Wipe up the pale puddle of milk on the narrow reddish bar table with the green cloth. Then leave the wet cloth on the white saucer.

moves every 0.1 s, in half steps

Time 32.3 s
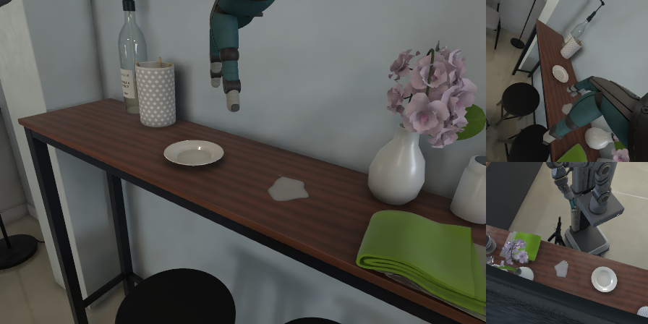C526 R498519343500600500480500598080t513490603i518589604m503589605e440510301

R500500502t500501500
R504502504502504500500t500506501i500494501m500494500
R510508507504512500500t500511501i500489501m500488500
R519514511506522502500t500515501i500488501m500488500
R527520515508532502500t500513500i500489500m500488500
R533524516510540501500t500511500i500489500m500488500
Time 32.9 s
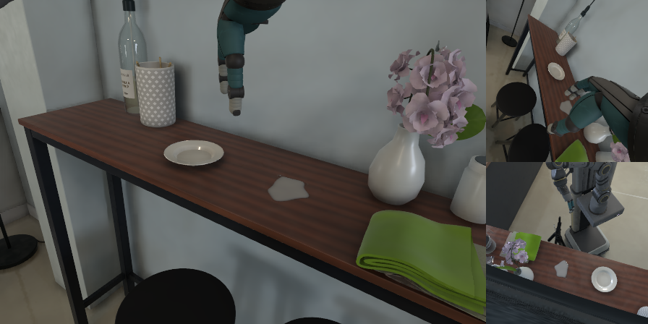C526 R501521344499600503489497599060t513504605i518576606m503577605e439510301

R537526520512546499500t500508500i500494500m500496500
R537526522514548497500t500503500i500499500m500499500
R539528524514550497500t500502500i500500499m500499500
R539528524514550497500t501512498i500492499m500495499
R541530522514550495500t499500500i500498500m500497500
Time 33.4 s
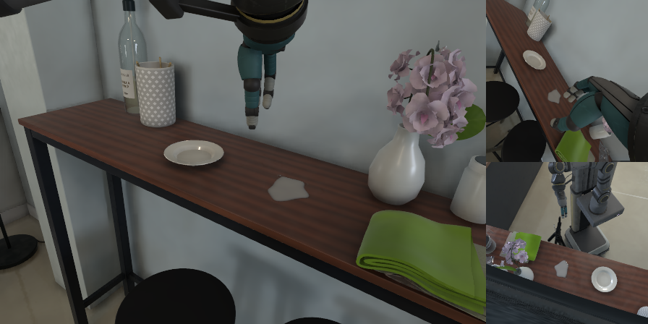C526 R508526348502599511521489597045t513512604i518569605m503570605e433509300

R541530522514552495500t500505500i500495500m500497500
R539532524514552493500t500494500i500502500m500500501
R539532524512552493500t500496500
R539532524512550491500
R541532524511550489500
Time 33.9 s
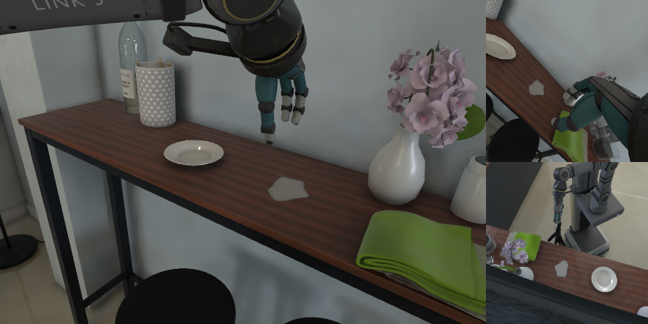C526 R516532352510598518552480583044t513511604i518567605m503568606e427509299

R539532524511550489500
R537532526511550489500
R537532526509550489500
R537534526509552487500
R537534526507552488500
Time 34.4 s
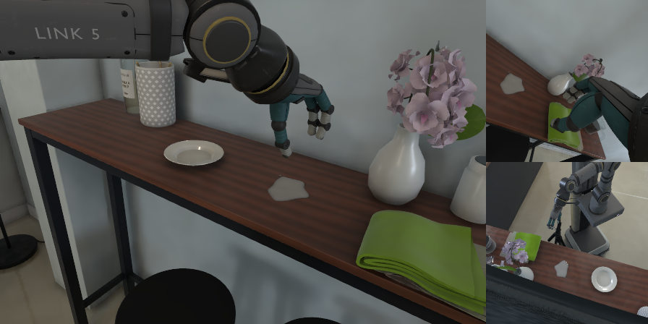C526 R524538356522596519573471562045t513511604i518568605m503568606e424509300

R537534524507552486500
R537534526505550486500
R537534526505550486500e514502533
R537534526505548486500
R537538526503550486500
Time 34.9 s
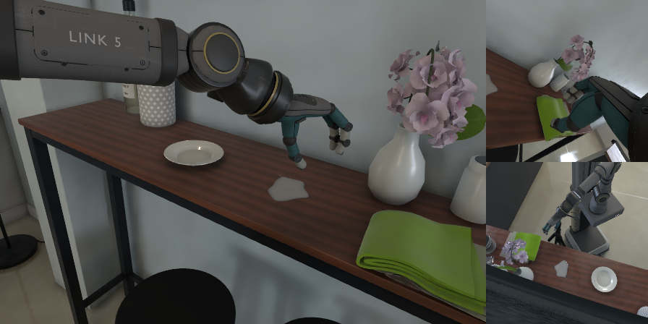C526 R532546361536592512588462529045t513511604i518568605m503568606e426509305

R539536526503550486500
R541530526503550482500
R543522524505550478500
R543526522505550478500
R541536522501552480500
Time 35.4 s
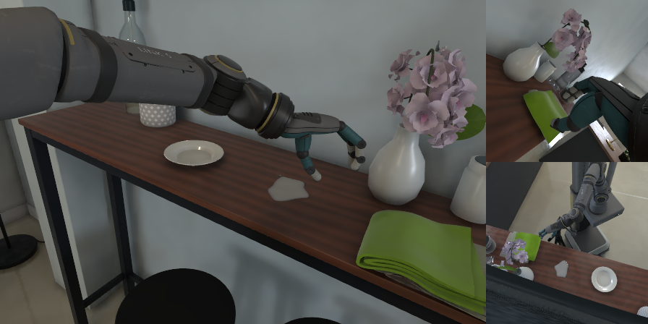C526 R539552364545589500589455502045t513511604i518568605m503568606e448512301

R541548518499552482500
R539558512497552484500
R534564506495548484500
R530564500495542486500e567560556
R522556499493534490500e553554547
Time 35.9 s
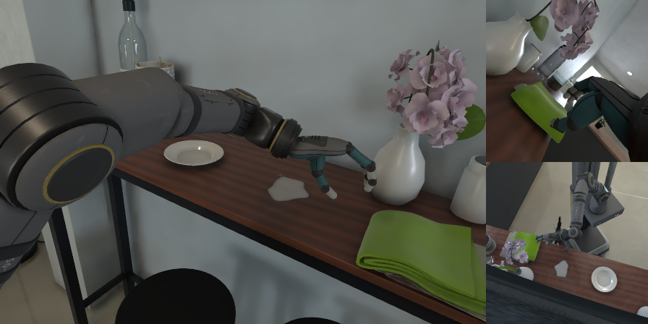C526 R548563366552583481578445471045t513511604i518568605m503568606e467523312

R516546497496524492500
R510530497496516494500
hold
R502506500
hold
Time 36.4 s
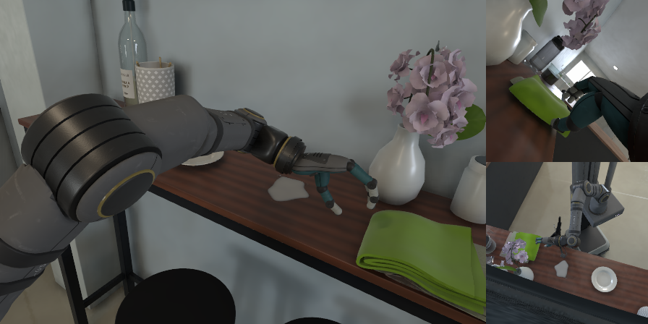C526 R550569365553581473572441464045t513511604i518568605m503568606e472529316

hold
hold
R510512495500500498500
R520526491498500494500
R525542487495500488500
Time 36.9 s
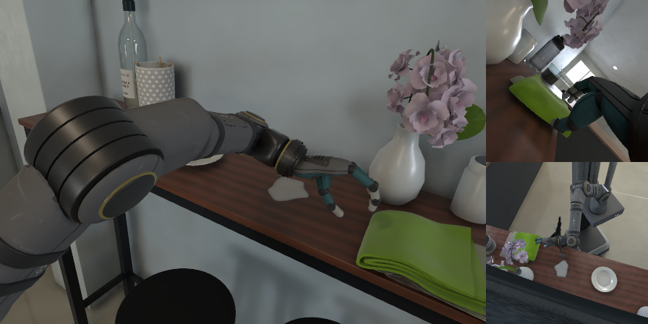C526 R552571364553580473571440464045t513511604i518568605m503568606e472530317

R525548487493500486500
R527546487493500486500
R531538484493500490500
R537524482
R539514480
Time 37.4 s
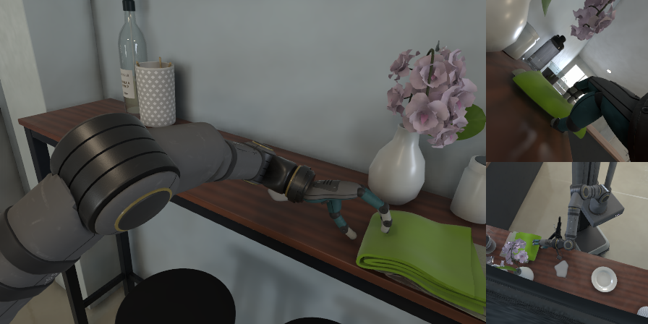C526 R557578362559575470567434466045t513511604i518568605m503568606e476534318

R537506480500500498500
R531502482
R525498487
R520498491
R512500493
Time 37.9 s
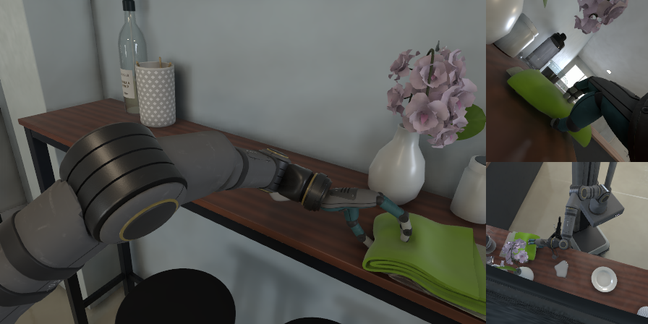C526 R564580358560574470566433466045t513510604i518568605m503568606e477535317

R506500498
hold
hold
Rt500503500i500497500m500496499
Rt500506500i500495500m500494499
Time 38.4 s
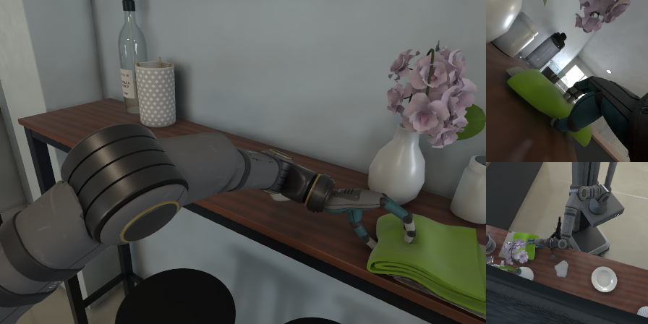C526 R565580357560574470566433466045t513510604i518568605m503568606e477535317

hold
Ri500495500m500495500
Rt500504500i500496500m500495500
Rt500504500i500496500
Rt500504500i500496500m500495500
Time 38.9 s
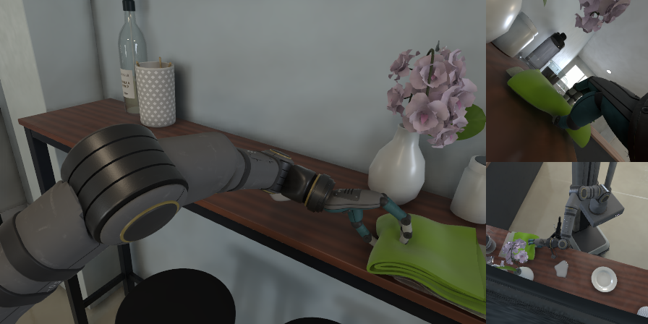C526 R565580358560574470566433466032t513516604i518561605m503561605e477535317

Rt500504500i500496500m500495500
Rt500504500i500496500m500495500
Rt500505500i500495500m500494500
Rt500505500i500495500m500494500
Rt500506500i500495500m500493499
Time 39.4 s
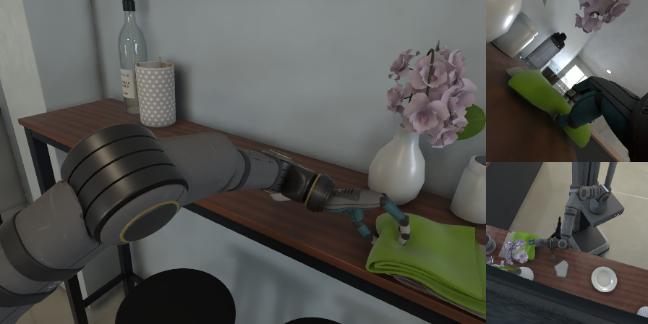C526 R565580357560574470566433466026t513518605i518558606m503557606e477535317

Rt499502500i500494500m500492499
Ri500493499m500497498
Ri500492499m500498499
Ri500492499
Rt500510498i500494498m500496499
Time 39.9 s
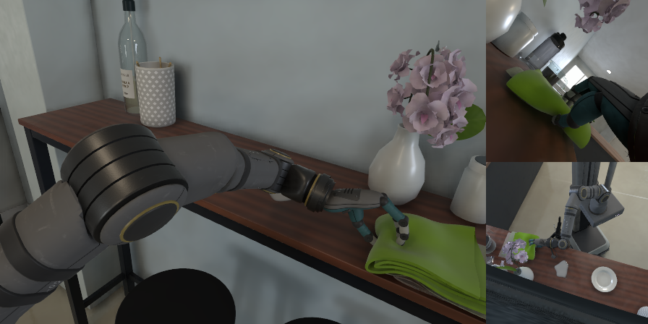C526 R565579358560574470566433466026t513516605i518554606m503555606e477535317

Rt501523494i499487495m500492497
Rt503534488i499480491m501488495
Rt503535485i499478490m501488494
Rt502530487m501490496
Ri498482492m500490496
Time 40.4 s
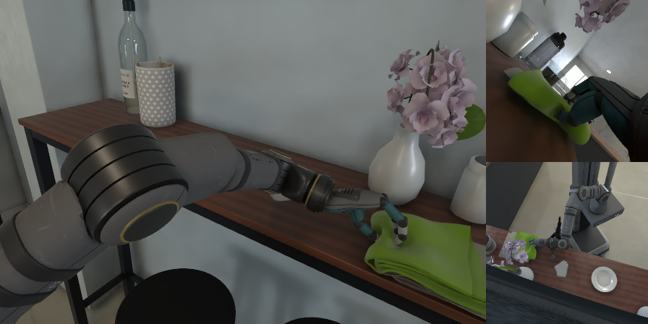C526 R565580357560574470566433466011t514526604i515549604m504551604e477535317

hold
Rt502528487i503481492m500490496
Rt502529487i503480492m501489496
Rt502529486i503480491
Ri500479490m500488495
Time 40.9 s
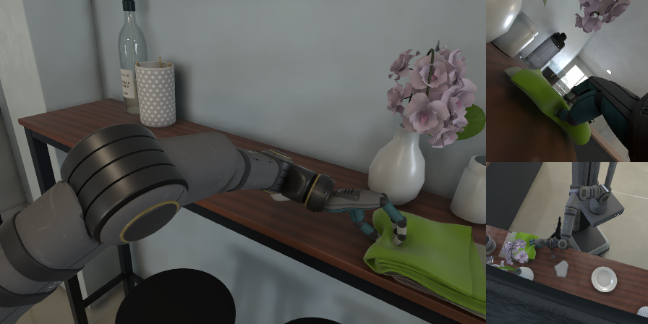C526 R565580357560574470566433466010t516527604i517549605m504550605e477535317

Rt501530486
hold
Ri500479490
Ri500478490
Rm501488495
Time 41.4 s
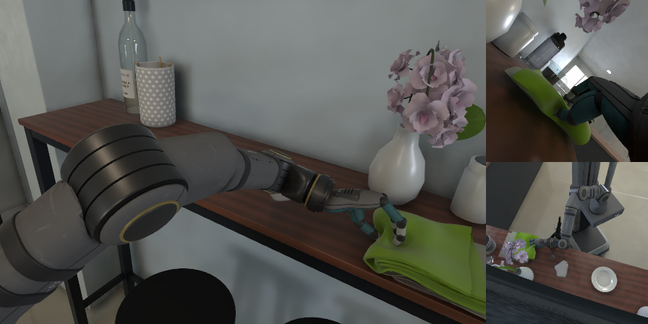C526 R565580357560574470566433466009t517527604i518548605m503549605e477535317

Rt500531485
R498492502
R498480504500500502500t500532485e500496494
R496460504502500504500e495490490
R494438504502500506500i498478490m502489495
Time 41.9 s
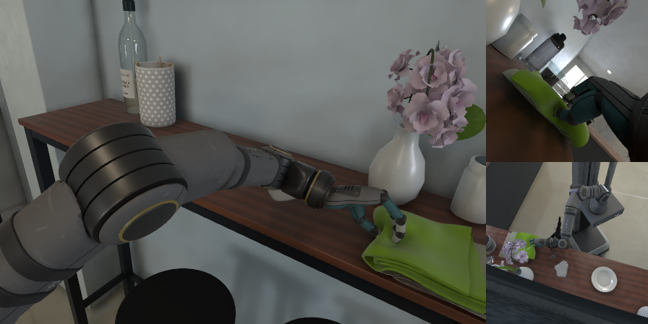C526 R565578358559575470566433466009t517526604i518548605m502548605e477535316

R488416507504498508500
R477394513507494512500i498478489m501488495
R459384520507490514500t499533484i498477488
R440384531509482518500
R428396546507476520500e453452477
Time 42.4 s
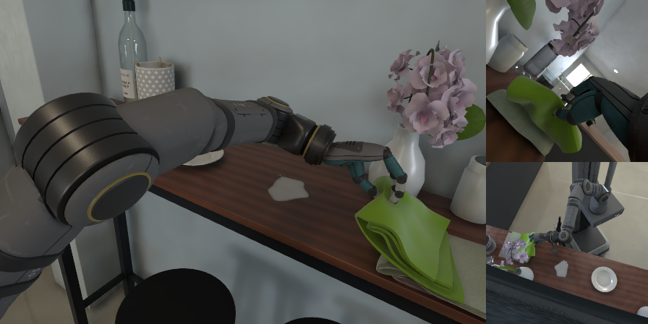C526 R561561360555580474572439466008t518526605i518547606m503546605e471527314

R425410564507470522500e461464482
R434432584507468522500m501490495e478484501
R450454605507466520500t499534484e498506528
R464476618505470518500e513528551
R478492619503474516500i499477489
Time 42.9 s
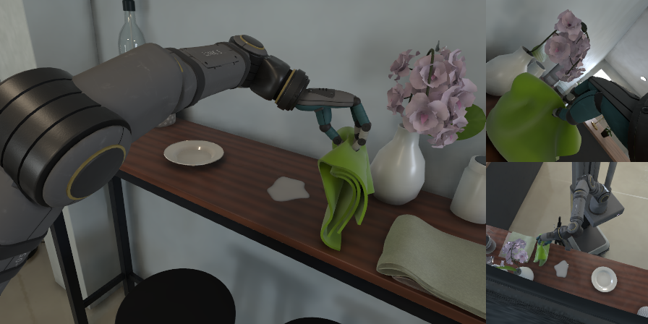C526 R547546377546588490586453481007t519526605i517546605m502544604e467524315

R488498609503478514500t499535483m502491495
R493502593503482510500
R496500566502488506500m502491496
R498500540t498536483
R499500518500496502500i499477489
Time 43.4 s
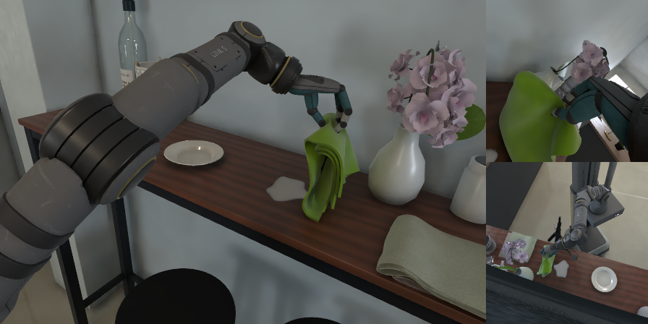C526 R546546394541591496591459490006t520525605i517545606m503543604e469532327

Rt498537482m501491495
Ri498477488
Rt498537482i499476488m502491495
R498498502
hold
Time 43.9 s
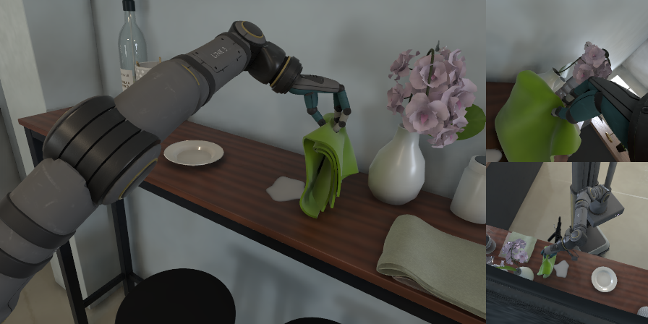C526 R546546395540591496591460491005t520526605i517545606m504542604e469532328

Rm500491495
hold
hold
hold
Rt497537482
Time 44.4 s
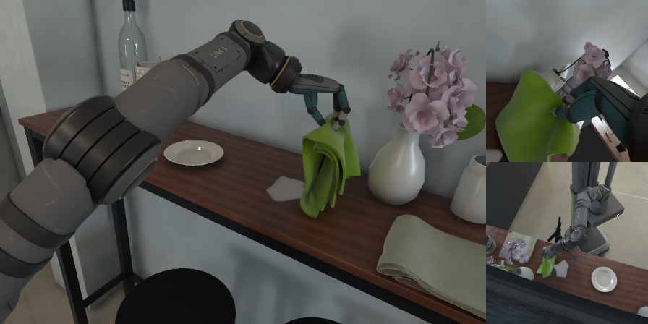C526 R546546395540591496591460491005t521526605i517545606m506541604e469532328

hold
hold
hold
hold
hold
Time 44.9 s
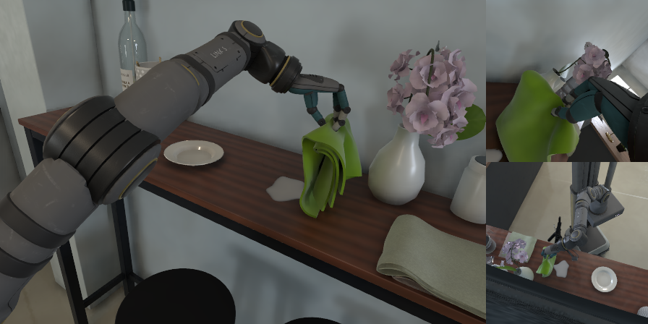C526 R546546395540591496591460491005t521526605i517545606m506541604e469532328

R490518503500498502500
R478540505500496504500
R464564510500492508500
R453580515501488512500e508486466
R445594517501486514500e510490467
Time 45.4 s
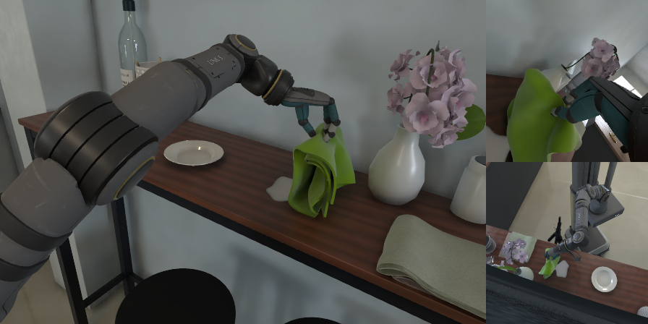C526 R541554396538593498592462494005t521525605i517545606m506541604e469530325

R441602517501486516500e510494471
R433602514501488516500e505494478
R424598510501490514500m498492496e501492482
R418586504501494512500
R412570505501496510500i498477488
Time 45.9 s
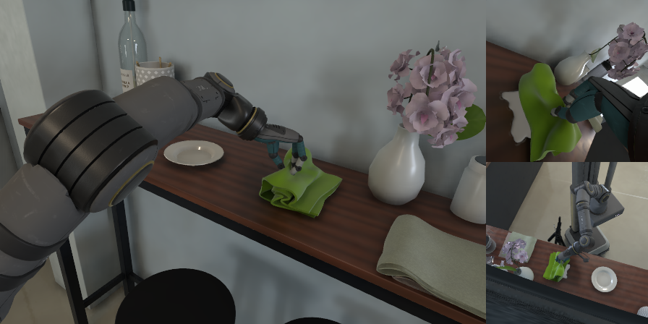C526 R528573399529596501596471502004t521525606i517544606m506540604e470529320

R409548515500498508500
R412528535
R437512565
R473502592e502552582
R519500599
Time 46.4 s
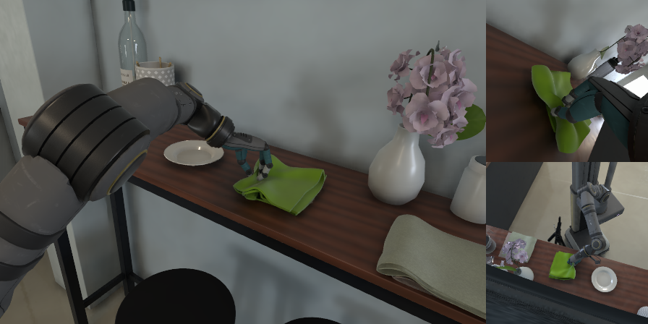C526 R514579405526596501596474503004t521525606i518544606m506540604e468530326

R559502589
R589502555
R605504518
R605502474
R593502439e536494454
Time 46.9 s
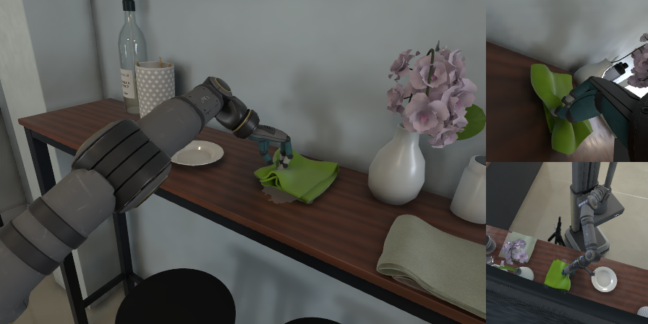C526 R528580417525597501597475503004t521525606i518544606m506540604e470542338

R561500411e534462418
R522500395e522440397
R474500397500500500500e498426396
R437500411e479426409
R407500445e465438442
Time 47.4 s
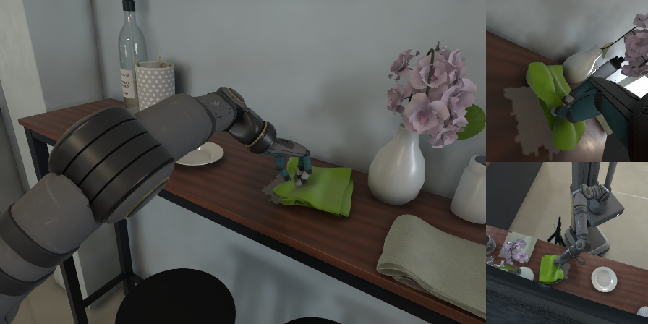C526 R532579399526596502596474503004t522525606i518544606m506540604e473532320

R393502480e465454474
R395502524e473482513
R409502559e485508547
R441502591e496536578
R478502607e503558596
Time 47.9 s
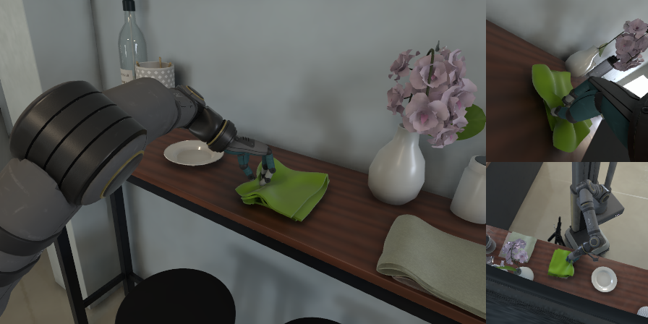C526 R514580402526597501596474503004t522525606i518544606m506540604e468528322

R522504605
R559506589
R587506553
R603504514
R605502472
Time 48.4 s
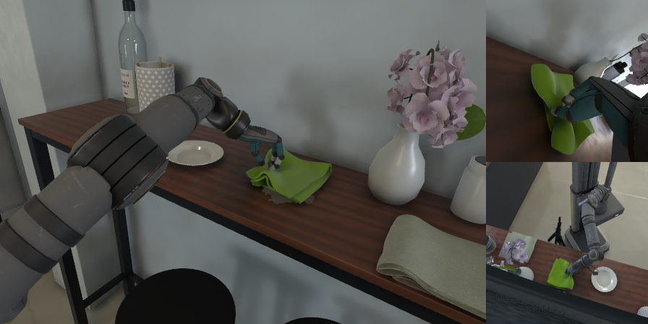C526 R524580418525597500597475502004t521525606i518544606m506540604e469541337

R593500439e535494452
R561500411e534464418
R524500395e521442399
R478500397e498426396
R441500411e477426411
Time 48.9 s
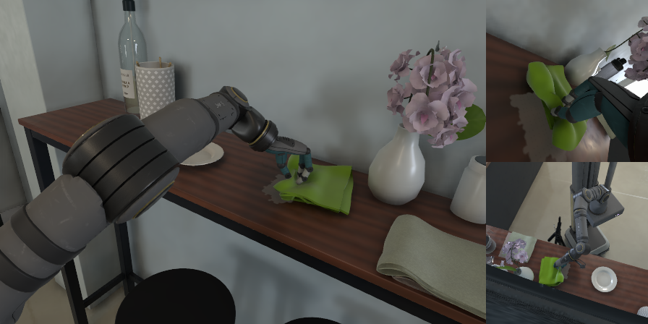C526 R534580402526596501596474503004t522525606i518544606m506540604e474535324

R409500445e465436440
R397498476e462454472
R404498507e472476500
R427500522t496538482
R453500525
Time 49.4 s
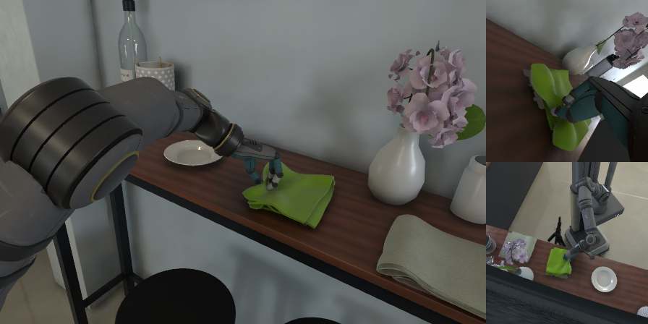C526 R517580397526596501596474503004t522525606i518544606m506540604e468526317

hold
hold
Ri497476487m499492495
hold
hold
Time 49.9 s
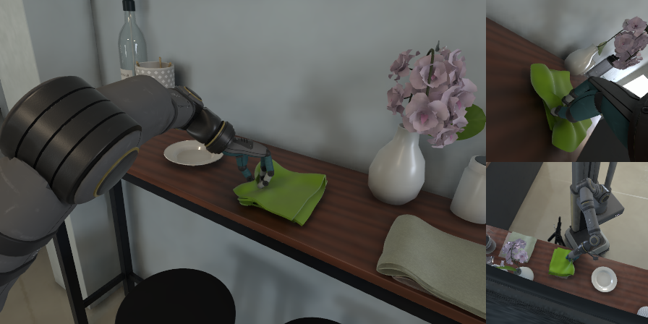C526 R514580399526597501597474503004t522526606i518544606m502539603e467526319

Rt496539481m502493496
hold
R500498502
R494482508500496500500m500492496
R487464515500490500500
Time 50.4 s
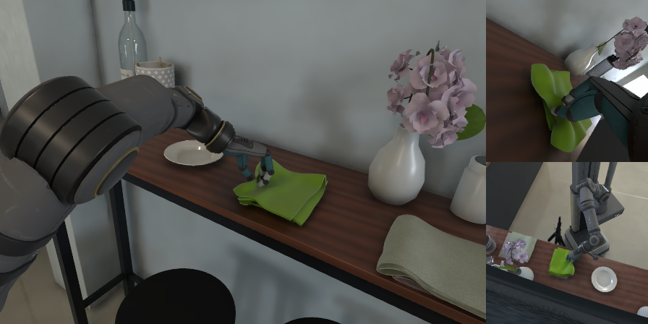C526 R514580399526597501597474503003t522526606i518544606m505539603e467526319

R479440523500484500500
R473422527500478498500
R468402536500474498500e482484495
R460388542500470498500t496538481e482486499
R455382549500468500500e484490505
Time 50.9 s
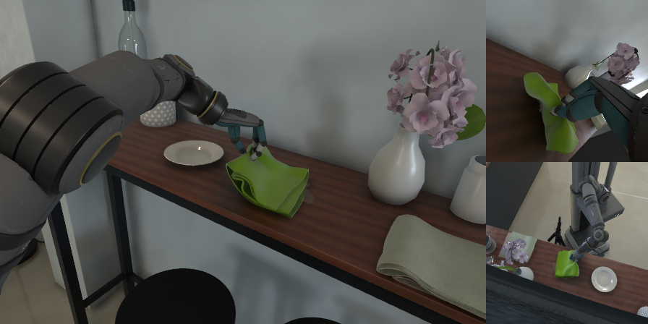C526 R509564405526596505595473516003t523526606i518544606m504539604e464523318

R449380553500466498500e483492511
R443388559502464498500e483498521
R435400566502462498500e484504533
R428420576502462500500e485512547
R419440587500464500500e481518561
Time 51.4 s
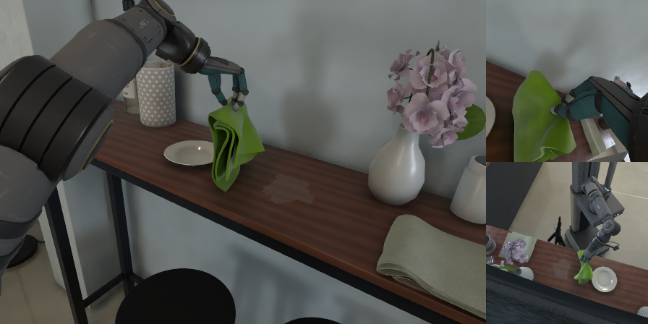C526 R498543416525596511588473539002t524527606i518544606m504538603e460523322

R413466593500466500500e478524571
R407488597500468498500e474528574
R409514595502470500500e474532568
R415536587502472500500e479532559
R435568566500480502500e496526534
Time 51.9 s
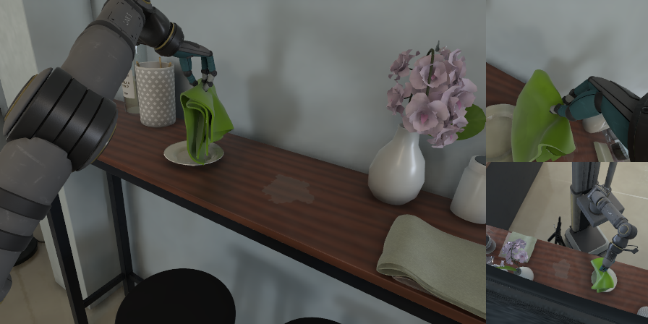C526 R482540433522596515579473555001t525527605i518544606m504537603e456528336

R462596540e515518511
R483612519496494504500
R496612506494498508500
R500600502493498510500i497476487
R500586500493500512500
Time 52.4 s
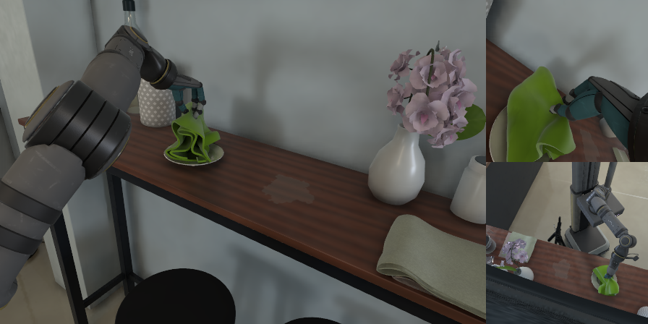C526 R476560440518597515575477561000t525527605i518544606m504537603e459532338

R500568500493500510500
R500552500
R500532500496500504500
R500518500
R500508500498500502500
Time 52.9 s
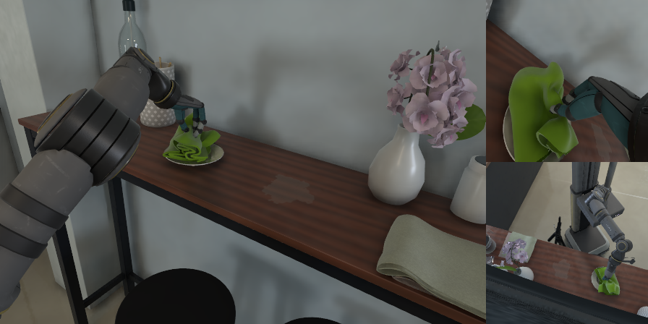C526 R476571440514598511576482562000t525527605i518544606m504536603e461534338

hold
hold
hold
R500498500
R502496494
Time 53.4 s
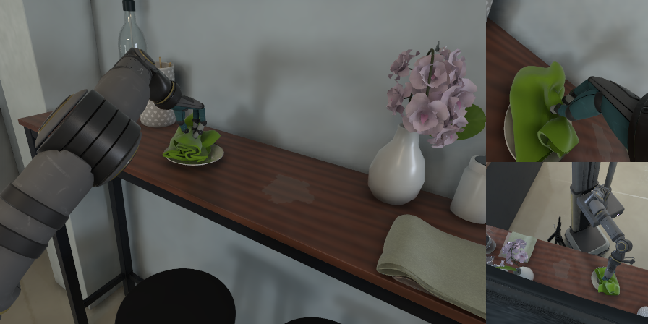C526 R476571440513599511576483562000t525527605i518544606m504536603e461534338

R505494484e511494485
R507496476
R508498470
R506504472
R505508476
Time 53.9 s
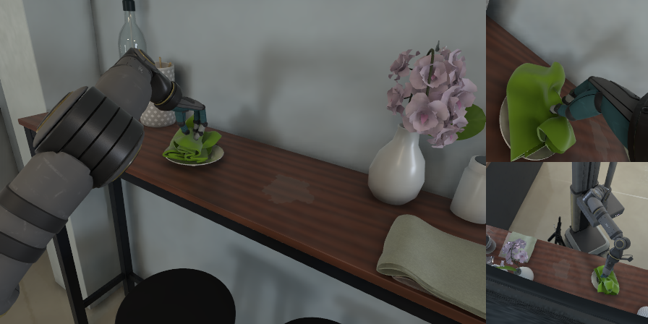C526 R477570436513598511576483562000t525528605i518544606m504536603e463532334

hold
R502506492
hold
hold
hold
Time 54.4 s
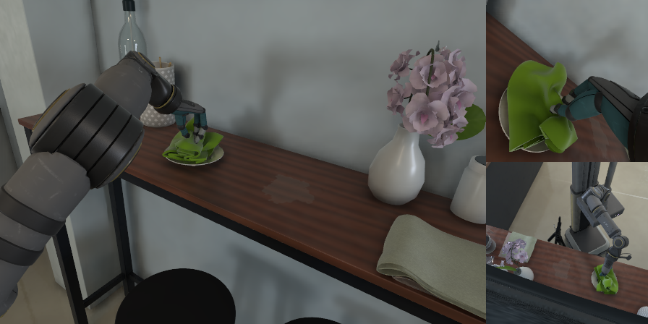C526 R477571433513598511576483562000t525528605i518544606m504536603e464531332

hold
hold
Rt493531486i498480491m500499499
Rt489510497i500501500m499517504
Rt488482500i500526501m499535504
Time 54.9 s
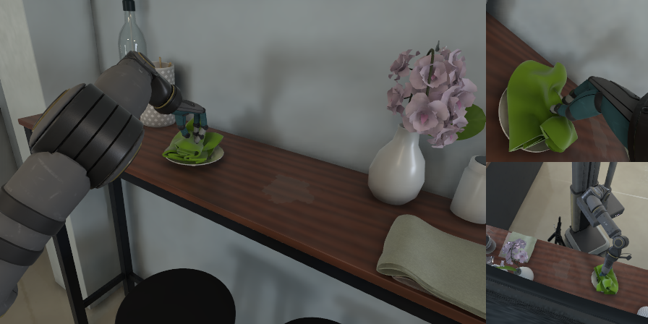C526 R477572433513599511576483562001t525528605i518545606m504538603e464531332

Rt487471499i500532500m499536502
Rt489466498i500532496m500527499
Rt494474497i500520496m500516498
Rt497485497i500507498m500508499
Rt499492498
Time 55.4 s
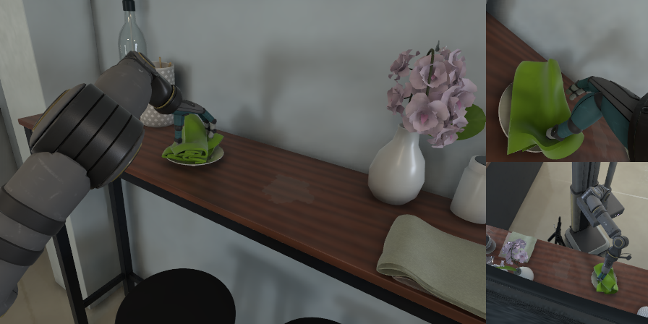C526 R477572433513599511576483562073t511494603i518582604m503579605e464531332

Ri500498501m500501500
Rt500499499
Rt500502500
Rt501503501
Rt501506502
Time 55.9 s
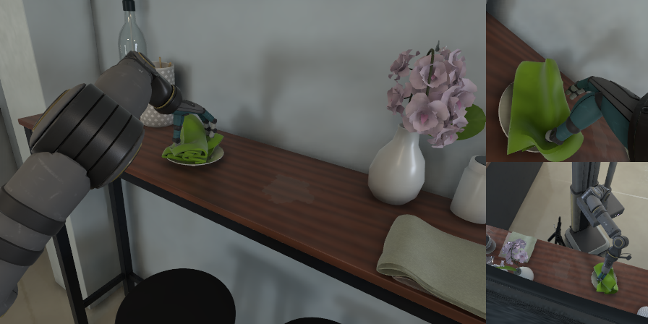C526 R477572433513599511576483562074t511493602i518580605m503580605e464531332

Rt501505502
Rt501505501
R498492498
R494482496
R487464491
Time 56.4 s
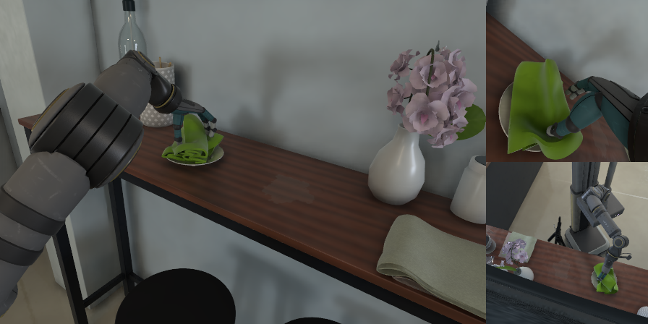C526 R477571433513599511576483562068t512499604i518580605m503580605e463530332

R481448485
R477430477
R472416465e482470471
R471410449e484464457
R472410433e483460441
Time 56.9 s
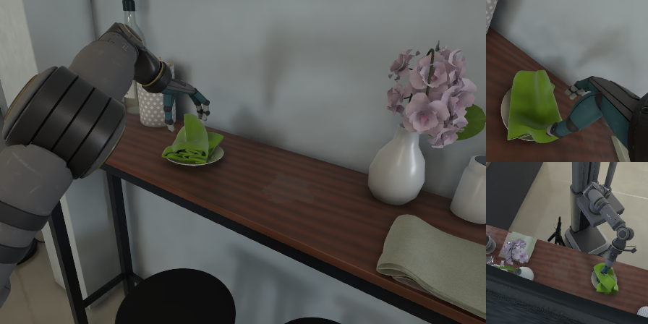C526 R472558428513598511576483562068t513499604i518580605m503580605e460525328

R478418423e482458431
R482428421
R484442427
R489454439
R492468454
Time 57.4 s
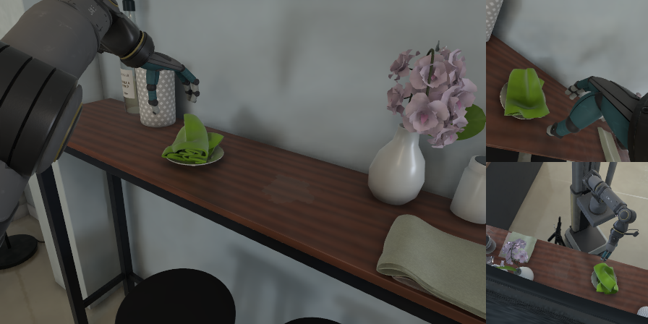C526 R469545415513598512576482562068t513499604i518580605m503580605e457518314

hold
R497492488
hold
hold
hold
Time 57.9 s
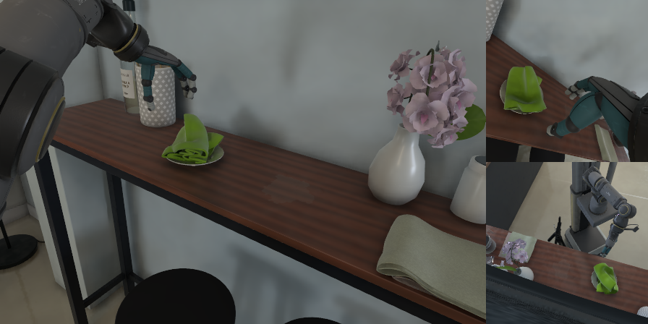C526 R468542410513599511576483562068t513499604i518580605m503580605e456516311

hold
hold
R502500502
hold
hold
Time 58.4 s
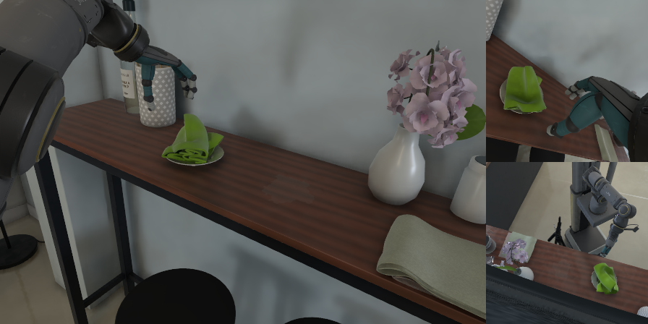C526 R468542410513599511576483562068t513499604i518580605m503580605e456517311

hold
hold
hold
hold
hold
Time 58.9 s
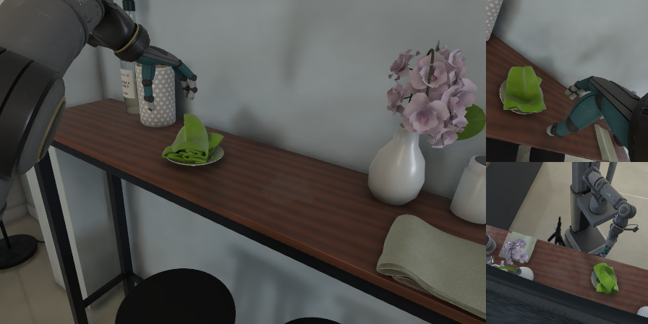C526 R468542410513599511576483562068t513499604i518580605m503580605e456517311

hold
hold
hold
hold
hold
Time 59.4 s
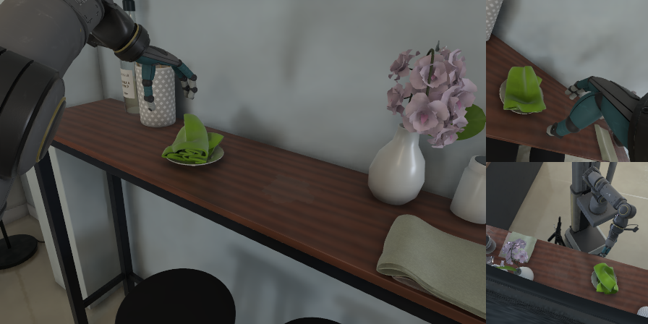C526 R468542410513599511576483562068t513499604i518580605m503580605e456517311

hold
hold
hold
hold
hold
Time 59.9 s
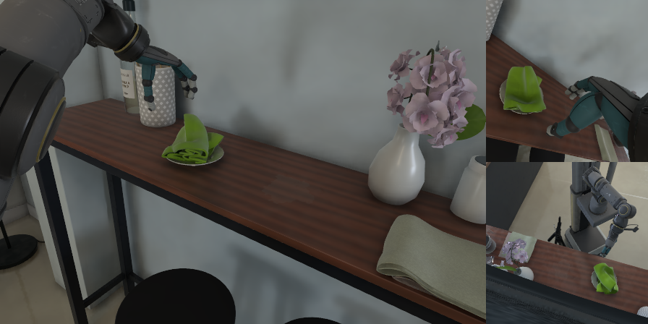C526 R468542410513599511576483562068t513499604i518580605m503580605e456517311

done
